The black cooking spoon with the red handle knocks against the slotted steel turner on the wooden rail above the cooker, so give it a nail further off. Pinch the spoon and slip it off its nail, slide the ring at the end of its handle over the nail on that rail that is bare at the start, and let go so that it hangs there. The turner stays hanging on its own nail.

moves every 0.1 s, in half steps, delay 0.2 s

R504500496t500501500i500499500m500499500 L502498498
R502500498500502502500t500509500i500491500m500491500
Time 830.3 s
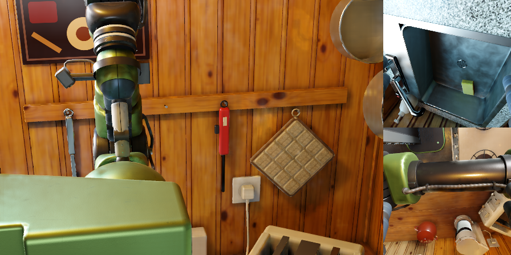C521 R471586444500600500484500599126t500425646i512574647m488574647e464609493 L236712475461588527509533406126t500575645i512426647m488426647e319683424

R498504500497504506500t500512500i500488500m500488500 L502496498
R490506503495508511500t500511500i500489500m500489500
R481510506490512517500t500510499i500490499m500490499
R473512511489518525500t500511500i500489500m500489500
R466514516486522531500t500511500i500489500m500489500
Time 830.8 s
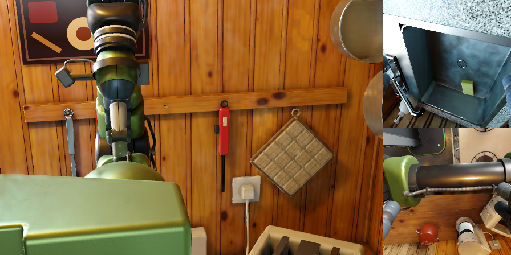C521 R470586444496600498487501599106t500438646i512561647m488561647e467611494 L235711475461588527509533406126t500575645i512426647m488426647e319683424

R463514524486524535500t500512500i500488500m500488500
R462512532488526537500t500511500i500489500m500489500
R463510538490528537500t500511500i500489500m500489500
R465508542492528537500t500511500i500488500m500488500
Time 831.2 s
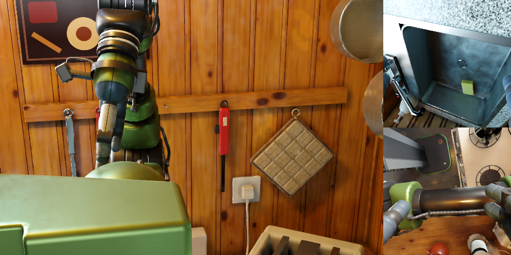C521 R463589447479597492498508600079t500451646i512547647m488547647e475619494 L235711476461588527509533406126t500575645i512426647m488426647e319683424

R466506546494528538500t500503500i500498500m500498500
R468502551494528538500t500511498i500492499m500492499
R471500557496528536500t500502500i500498500m500498500
R475500561498528536500t500510498i500491499m500491499
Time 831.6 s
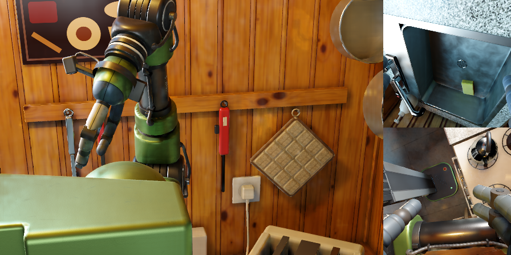C521 R456590455458590492512514598059t500461646i512537647m488537647e484627493 L235711476461588527509533406126t500575645i512426647m488426647e319683424

R476502566500530534500t500500501i500499500m500499500
R478502570502530534500
R481502572504530533500t500497501
R485500577504530533500
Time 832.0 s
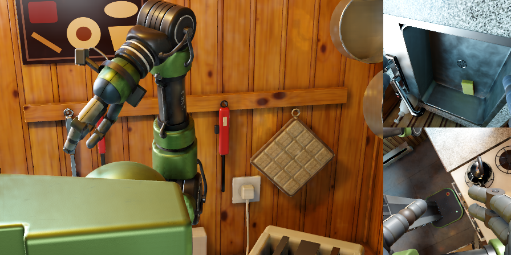C521 R451590466440580499525520595047t500468645i512532646m488532646e491635491 L236711476461588527509533406126t500575645i512426647m488426647e319683424

R489500577506530531500
R491500579506530531500
R495502580509530529500
R500504583509532527500
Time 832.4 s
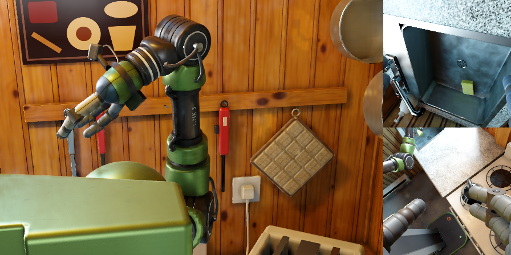C521 R447590480427567513537523590050t500466646i512533646m488533646e496643488 L236711476461588527509533406126t500575645i512426647m488426647e319683424

R502508585509532525500
R504508587511532525500
R508510588511532523500
R510512588514532522500
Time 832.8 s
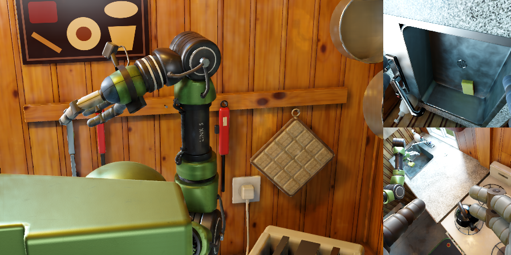C521 R447590495421554529548525584051t500466646i512533646m488533646e498651485 L236711476461588527509533406126t500575645i512426647m488426647e319683424

R514514586514532520500
R516516584514534518500
R518518585514534518500
R518520585516534516500
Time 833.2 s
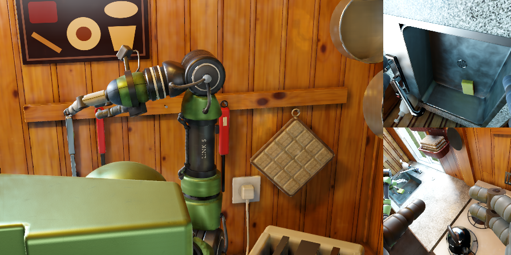C521 R448592510422542547560526576051t500466646i512533646m488533646e499659481 L236711476461588527509533406126t500575645i512426647m488426647e319683424

R520522583517534512500
R523522581517534510500
R525526579517534508500
R525530575517534506500
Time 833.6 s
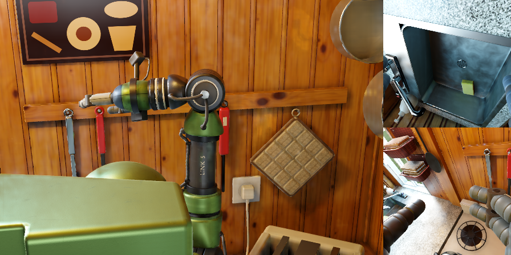C521 R451596526430530565571526565051t500466646i512533646m488533646e497666476 L236711476461588527509533406126t500575645i512426647m488426647e319683424

R526534574518534504500
R524534571518534502500
R522536569518532500500
R521538565518532498500
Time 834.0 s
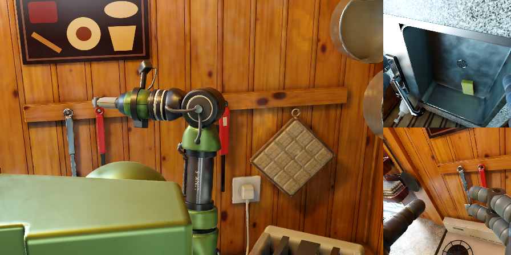C521 R456600539443521579582522553051t500466646i512533646m488533646e494673472 L236711476461588527509533406126t500575645i512426647m488426647e319683424

R519542561519532496500
R519544557519532494500
R518546552519532490500
R517546546520532488500
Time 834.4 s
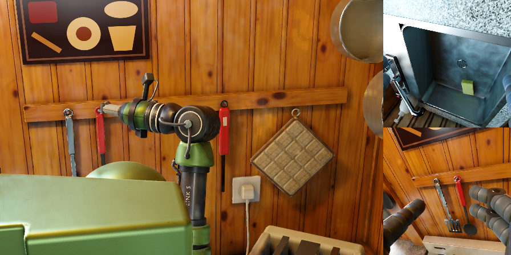C521 R459607551459513590591516539051t500466646i512533646m488533646e490680467 L236711476461588527509533406126t500575645i512426647m488426647e319683424

R511544540520528486500
R508538531518524488500
R504530521513520489500
R503524512509514491500
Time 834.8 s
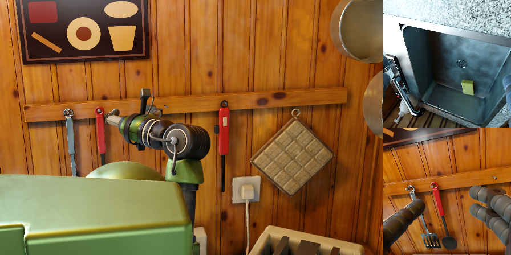C521 R462614559476505597597506524051t500466646i512533646m488533646e486685462 L236711476461588527509533406126t500575645i512426647m488426647e319683424

R501514506507510495500
hold
hold
R502500496500500500500
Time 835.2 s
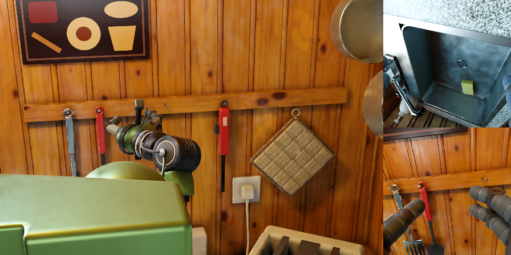C521 R462618562484500599599500516051t500466646i512533646m488533646e484688459 L235711476461588527509533406126t500575645i512426647m488426647e319683424

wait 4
R504498496
R506498497
hold
R504498496
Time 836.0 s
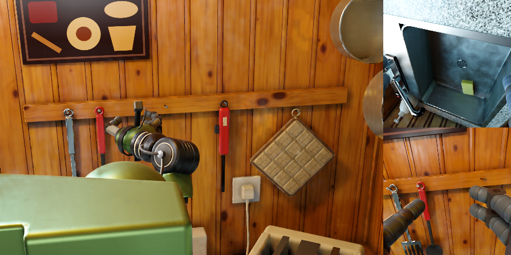C521 R462618562484500599599500516051t500466646i512533646m488533646e484688459 L235711476461588527509533406126t500575645i512426647m488426647e319683424

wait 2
R498502502
R493504509
R484510520
R476514529
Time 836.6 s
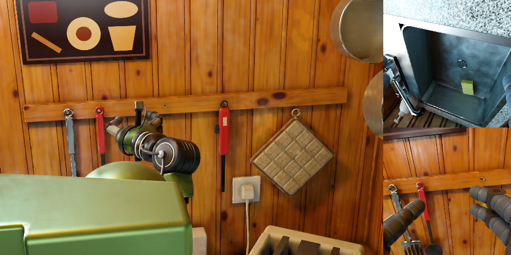C521 R462619562484500599599500516051t500466646i512533646m488533646e483688459 L236711476461588527509533406126t500575645i512426647m488426647e319683424

R467520540
R460526548
R453530553
R453532555
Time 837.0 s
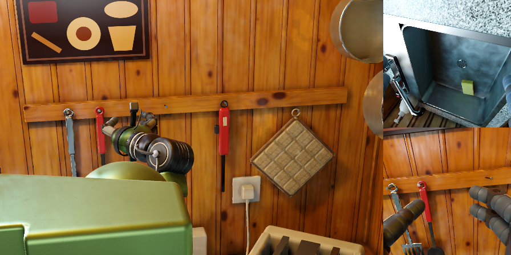C521 R458621568484500599599500516051t500466646i512533646m488533646e481687460 L236711476461588527509533406126t500575645i512426647m488426647e319683424

R458530549
R465526542
R474520531
R481514522
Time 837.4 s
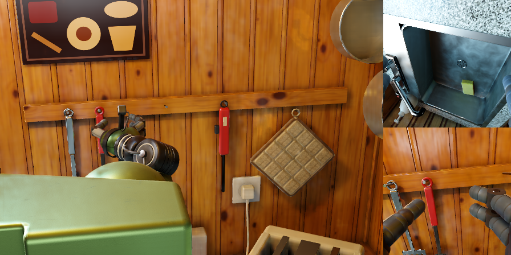C521 R450627577484500599599500516051t500466646i512533646m488533646e477685462 L235711476461588527509533406126t500575645i512426647m488426647e319683424

R491508511
R498504504
hold
hold
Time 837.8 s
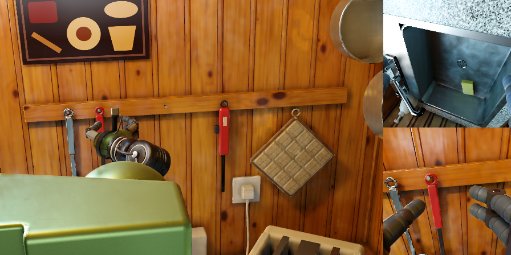C521 R447629582484500599599500516051t500466646i512533646m488533646e475685463 L235711476461588527509533406126t500575645i512426647m488426647e319683424

R502500502
R499504508
R494508513
R489512521
R485516526
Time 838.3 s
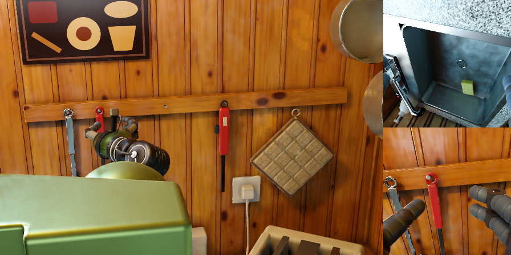C521 R446630583484500599599500516051t500466646i512533646m488533646e475684463 L235711475461588527509533406126t500575645i512426647m488426647e319683424

R482518532
R480520536
R478520536
R478522536
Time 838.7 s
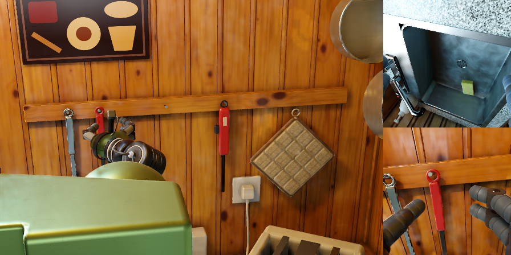C521 R443633588484500599599500516051t500466646i512533646m488533646e474683465 L235711476461588527509533406126t500575645i512426647m488426647e319683424

R478520536
R482516532
R485516528
R489510521
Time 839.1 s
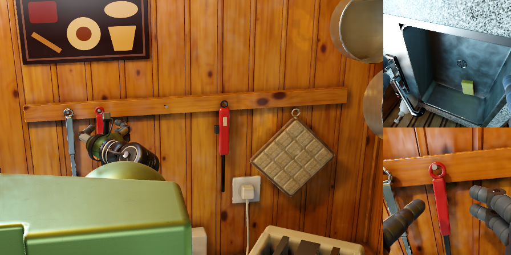C521 R439636594484500599599500516051t500466646i512533646m488533646e472680468 L235711476461588527509533406126t500575645i512426647m488426647e319683424

R492508515
hold
hold
hold
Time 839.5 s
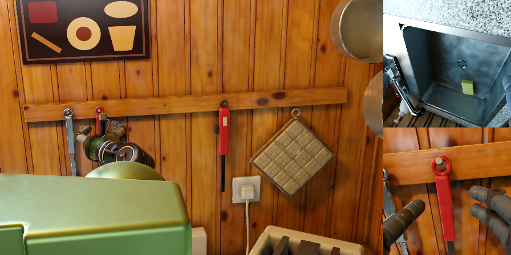C521 R437639598484500599599500516051t500466646i512533646m488533646e471678469 L235711476461588527509533406126t500575645i512426647m488426647e319683424

hold
R502498500
R502498504
R499498512
R498498516
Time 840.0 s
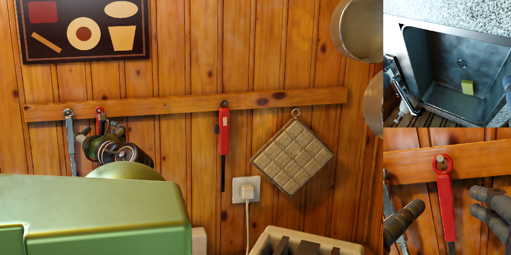C521 R436639599484500599599500516051t500466646i512533646m488533646e471678470 L235711475461588527509533406126t500575645i512426647m488426647e319683424

R496498520
R498500520
R498500516
R501498512
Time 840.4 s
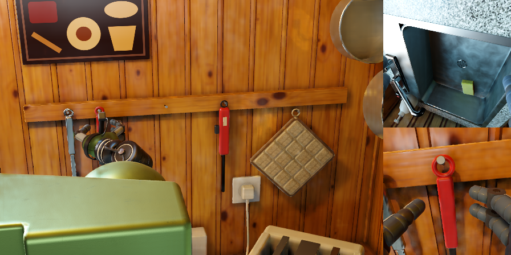C521 R435639602484500599599500516051t500466646i512533646m488533646e470675472 L235711476461588527509533406126t500575645i512426647m488426647e319683424

hold
hold
hold
hold
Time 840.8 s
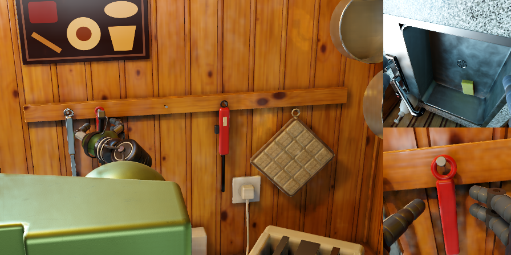C521 R435639604484500599599500516051t500466646i512533646m488533646e470674473 L235711476461588527509533406126t500575645i512426647m488426647e319683424

Rt500505500i500495500m500495500
hold
Rt500505500
Rt500506500i500495500m500495500
Rt500506500i500495500m500495500
Rt500506500i500495500m500495500
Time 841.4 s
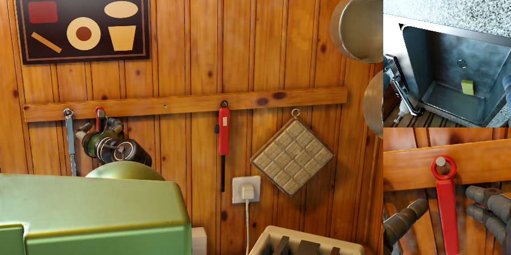C521 R435639604484500599599500516041t500471646i512529646m488529646e470674473 L235711476461588527509533406126t500575645i512426647m488426647e319683424

Rt500506500i500495500m500495500
Rt500506500i500495500m500495500
Rt500506500i500495500m500495500
Rt500506500i500495500m500495500
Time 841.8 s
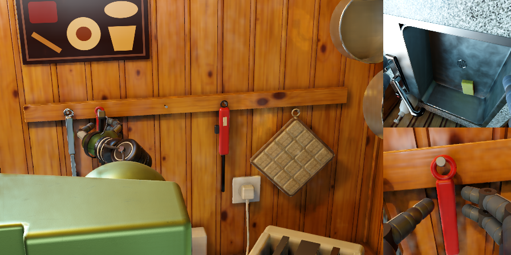C521 R435639604484500599599500516028t500478646i512523646m488523646e470674473 L235711476461588527509533406126t500575645i512426647m488426647e319683424

Rt500506500i500495500m500495500
Rt500506500i500495500m500495500
Rt500501499i500499500m500499500
Rt500507497i500496498m500496498
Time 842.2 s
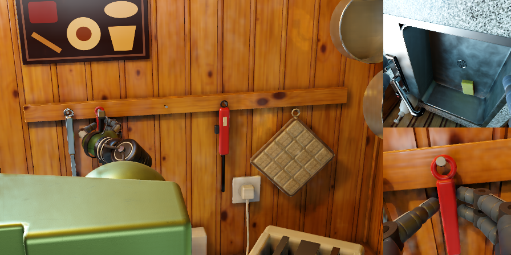C521 R435639604484500599599500516017t500484646i512518647m488518647e470674473 L235711476461588527509533406126t500575645i512426647m488426647e319683424

Rt500512495i500492497m500492497
Rt500516493i500489496m500488496
hold
Ri500488496m500488496
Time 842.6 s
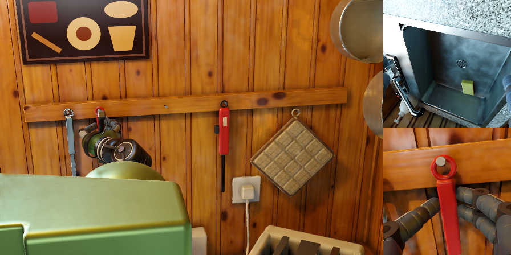C521 R435639604484500599599500516015t500486645i512517646m488518646e470674473 L235711476461588527509533406126t500575645i512426647m488426647e319683424

hold
hold
hold
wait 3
R502496498
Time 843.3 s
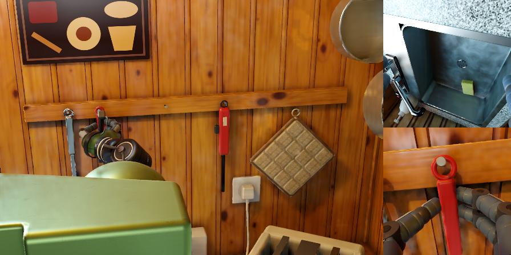C521 R435639604484500599599500516014t500487645i512517646m488518646e470674473 L235711476461588527509533406126t500575645i512426647m488426647e319683424

R502494498
R502492496
R503492494
R503492490
R506494485
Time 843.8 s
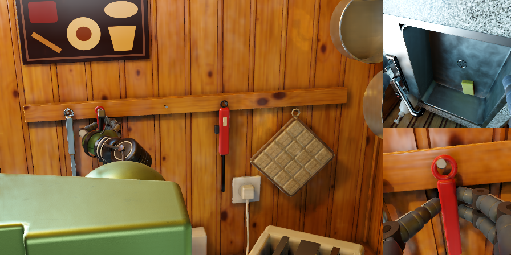C521 R435638604484500599599500516014t500487645i512517646m488518646e470674473 L235711476461588527509533406126t500575645i512426647m488426647e319683424

R506494481
R509494479
R507492477
R507494477
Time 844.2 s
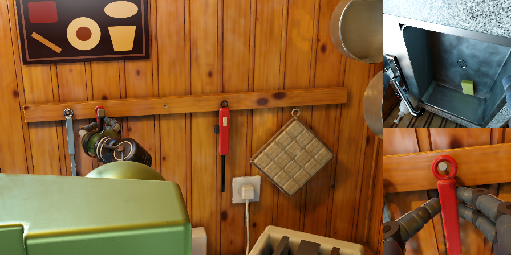C521 R435637602484500599599500516014t500487645i512517646m488518646e470675472 L235711476461588527509533406126t500575645i512426647m488426647e319683424

R507494477
R507496479
R507494479
R507494477
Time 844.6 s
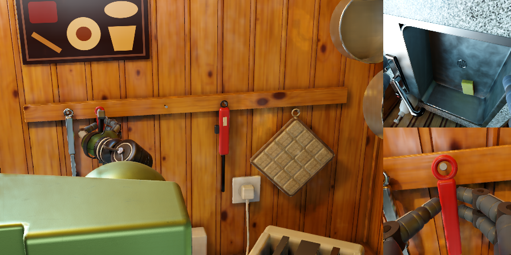C521 R436637598484500599599500516014t500487645i512517646m488518646e470677470 L235711476461588527509533406126t500575645i512426647m488426647e319683424

R507494477t500513494m500487495
R507496477
R506494481
R506494485
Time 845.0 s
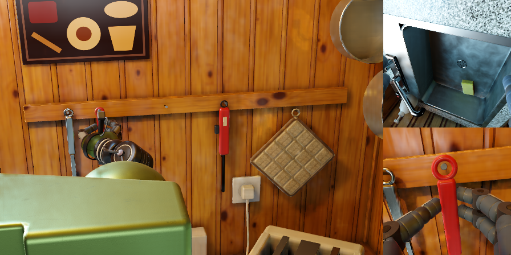C521 R437636595484500599599500516014t500486645i512517646m488517646e471679468 L235711476461588527509533406126t500575645i512426647m488426647e319683424

hold
R503498492
hold
R502498496
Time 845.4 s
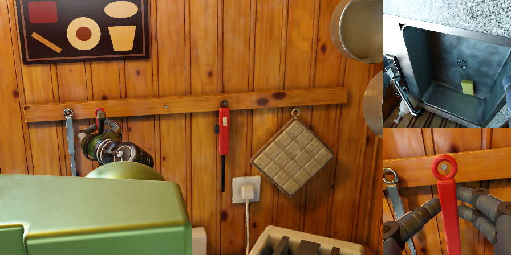C521 R437636593484500599599500516014t500486645i512517646m488517646e471680467 L235711476461588527509533406126t500575645i512426647m488426647e319683424

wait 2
R510498499
R516498500
R528498501
R536498504
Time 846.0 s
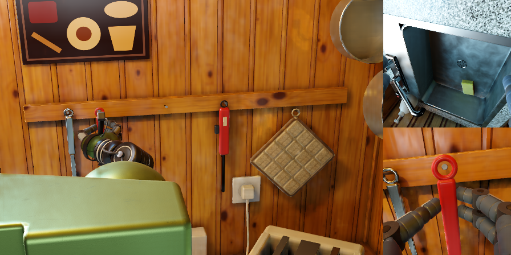C521 R437636593484500599599500516014t500486645i512517646m488517646e471680467 L235711476461588527509533406126t500575645i512426647m488426647e319683424

R550498506
R562496507
R567496510
R569496510
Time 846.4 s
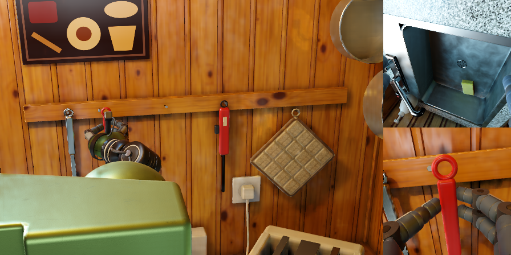C521 R443636594484500599599500516014t500486645i512517646m488517646e474680468 L235711476461588527509533406126t500575645i512426647m488426647e319683424

R567496510
R568496508
R566498508t500513495i500487495
R566502508
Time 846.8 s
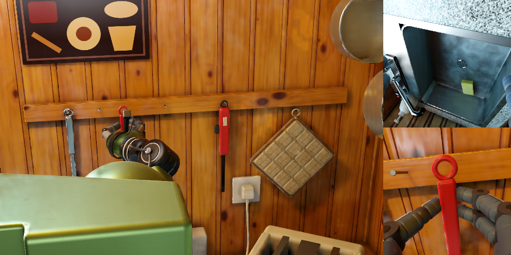C521 R454635596484500599599500516014t500486645i512517646m488517646e480679469 L236711476461588527509533406126t500575645i512426647m488426647e319683424

R566500508
R565500510
R567498510
R567498510
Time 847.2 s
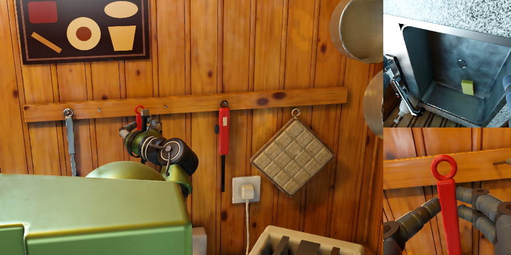C521 R465636598484500599599500516014t500486645i512517646m488517646e485677470 L236711476461588527509533406126t500575645i512426647m488426647e319683424

R562498507
R554498504
R540496503
R530496502
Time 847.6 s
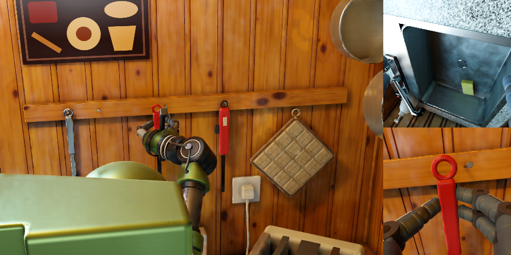C521 R475636600484500599599500516014t500486645i512517646m488517646e490675471 L236711476461588527509533406126t500575645i512426647m488426647e319683424

hold
hold
hold
hold
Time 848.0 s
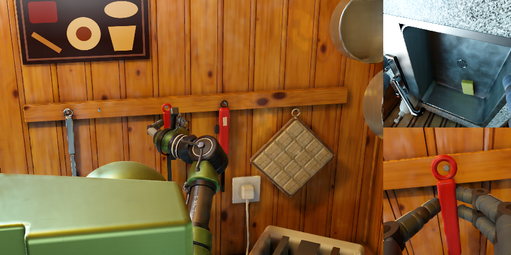C521 R480635600484500599599500516014t500486645i512517646m488517646e492674472 L236711476461588527509533406126t500575645i512426647m488426647e319683424

R502498502
R501500506
R499500510
R498500514
R498500514
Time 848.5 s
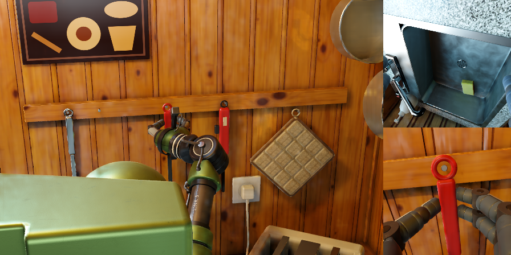C521 R480636602484500599599500516014t500486645i512517646m488517646e492673472 L236711476461588527509533406126t500575645i512426647m488426647e319683424

R498502514
R498502514
R498502514
R498502514
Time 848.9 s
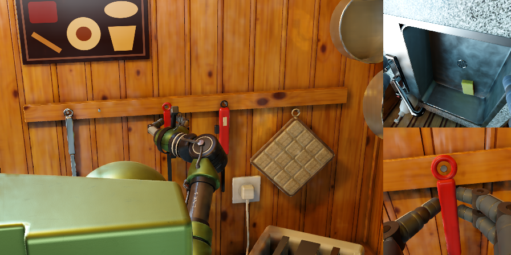C521 R479636605484500599599500516014t500486645i512517646m488517646e491671474 L236711476461588527509533406126t500575645i512426647m488426647e319683424

R498502514
R499502512
R499502512
R498502514
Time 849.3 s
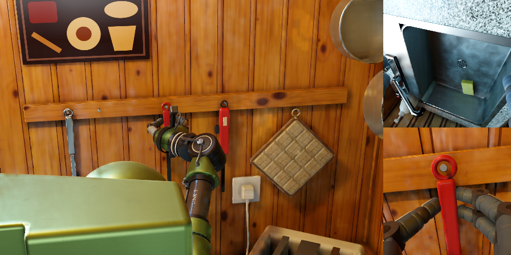C521 R479637608484500599599500516014t500486645i512517646m488517646e491669476 L236711476461588527509533406126t500575645i512426647m488426647e319683424

R498502514
R498500514
R499500510
R501500506
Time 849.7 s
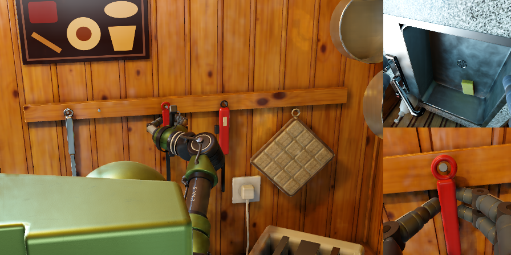C521 R478638610484500599599500516014t500486645i512517646m488517646e491667477 L236711476461588527509533406126t500575645i512426647m488426647e319683424

hold
hold
hold
R502500496
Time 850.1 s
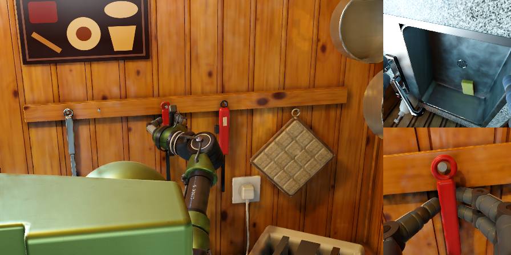C521 R478638612484500599599500516014t500486645i512517646m488517646e491666478 L236711476461588527509533406126t500575645i512426647m488426647e319683424

R500502496
R500504496
R502502498
R502502498
hold
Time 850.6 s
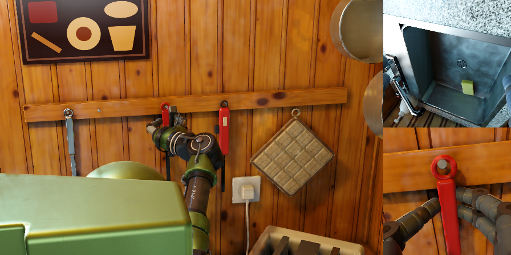C521 R478639611484500599599500516014t500486645i512517646m488517646e491666478 L236711476461588527509533406126t500575645i512426647m488426647e319683424

hold
hold
Rt500506498i500494498m500494498
Rt500499500i500499500m500499500
Rt500499500i500502500m500502500
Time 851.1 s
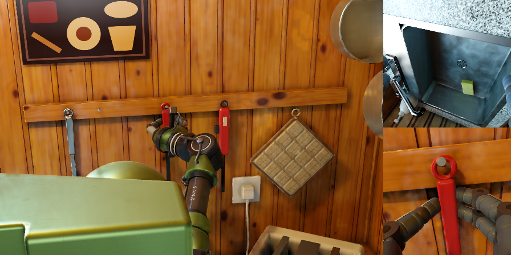C521 R478639612484500599599500516014t500486645i512517646m488517646e491666478 L236711476461588527509533406126t500575645i512426647m488426647e319683424

Rt500498500i500503500m500503500
Rt500497500i500504500m500504500
Rt500490500i500508500m500508500
Rt500482500i500515500m500515500
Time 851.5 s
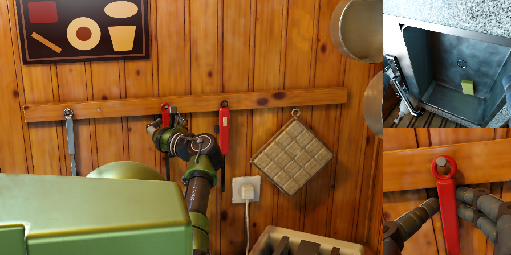C521 R478639612484500599599500516019t500483645i512519646m488520646e491666478 L236711476461588527509533406126t500575645i512426647m488426647e319683424

Rm500512500
Rm500508500
hold
hold
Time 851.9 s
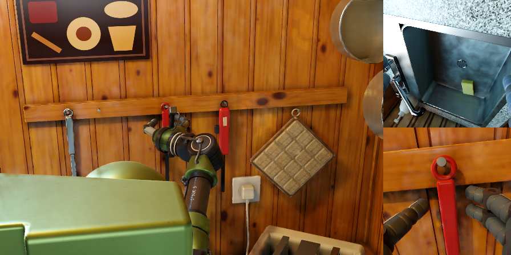C521 R478639612484500599599500516049t500467646i512532646m488532646e491666478 L236711476461588527509533406126t500575645i512426647m488426647e319683424

Rt500499500
hold
hold
hold
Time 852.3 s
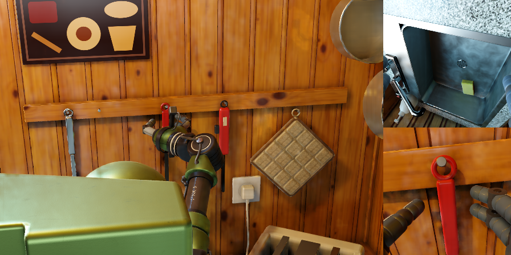C521 R478639612484500599599500516052t500465646i512534646m488534646e491666478 L236711476461588527509533406126t500575645i512426647m488426647e319683424

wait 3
R503496490t500492500i500508500m500509500
R504496480t500483500i500517500m500517500
R506494464t500476500i500524500m500524500
R508492451t500476500i500522500m500527500
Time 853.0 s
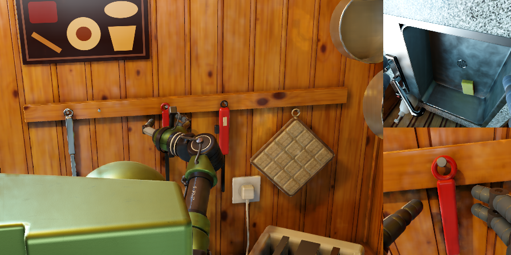C521 R478639611484500599599500516067t500457646i512541647m488541647e491667477 L236711476461588527509533406126t500575645i512426647m488426647e319683424

R511490437t500478500i500521500m500525499
R512490429m500516499
R513490423t500491500i500509500
R513490421t500496499i500506499
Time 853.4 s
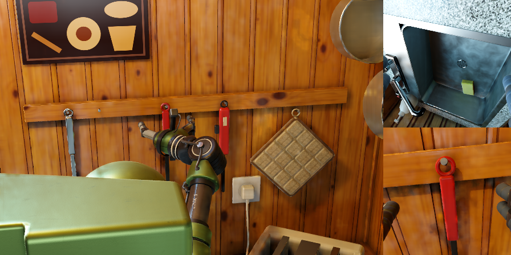C521 R480637602484500599599500516124t500429646i512568647m488572646e491674472 L236711476461588527509533406126t500575645i512426647m488426647e319683424

R516488419i500504500
R518488420i500502500
R518488418t500499500
R518490418
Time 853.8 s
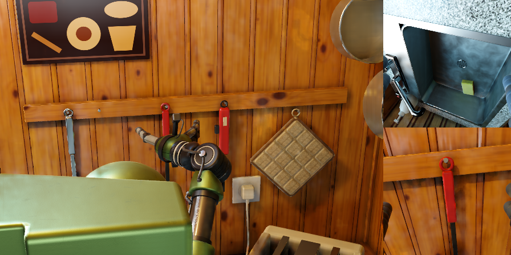C521 R482636588484500599599500516126t500426645i512575647m488574646e492682464 L236711476461588527509533406126t500575645i512426647m488426647e319683424

R518492418
R516492419
R515492427
R513492437
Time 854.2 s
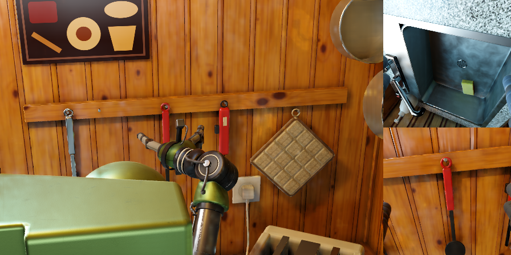C521 R484635575484500599599500516126t500425645i512574647m488574646e493688457 L236711476461588527509533406126t500575645i512426647m488426647e319683424

R510494451
R506496464
hold
R503498490
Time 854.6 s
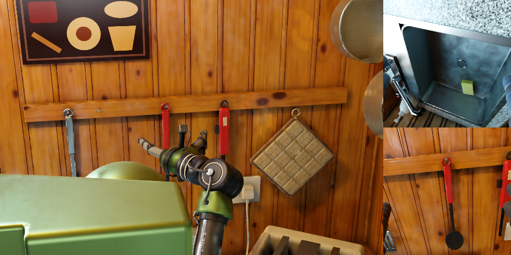C521 R485634566484500599599500516126t500425645i512574647m488574646e493691452 L236711475461588527509533406126t500575645i512426647m488426647e319683424

hold
R502498496
hold
hold
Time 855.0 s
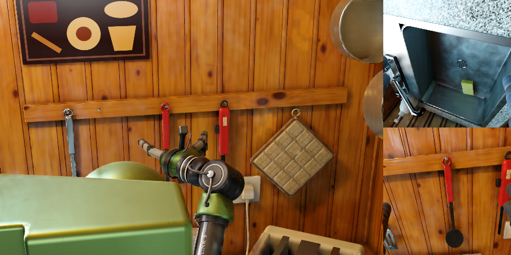C521 R486634565484500599599500516126t500425645i512574647m488574646e493692452 L236711476461588527509533406126t500575645i512426647m488426647e319683424

hold
hold
hold
hold
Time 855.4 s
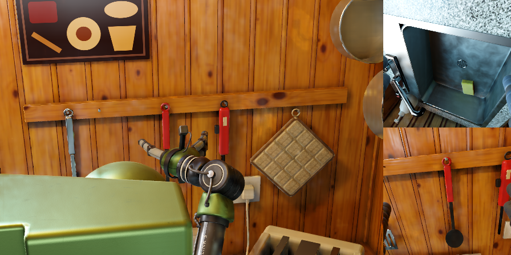C521 R486633565484500599599500516126t500425645i512574647m488574646e493692452 L236711476461588527509533406126t500575645i512426647m488426647e319683424

hold
hold
hold
hold
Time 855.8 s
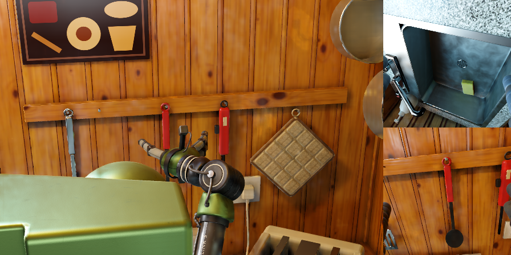C521 R486633565484500599599500516126t500425645i512574647m488574646e493692452 L236711476461588527509533406126t500575645i512426647m488426647e319683424

done
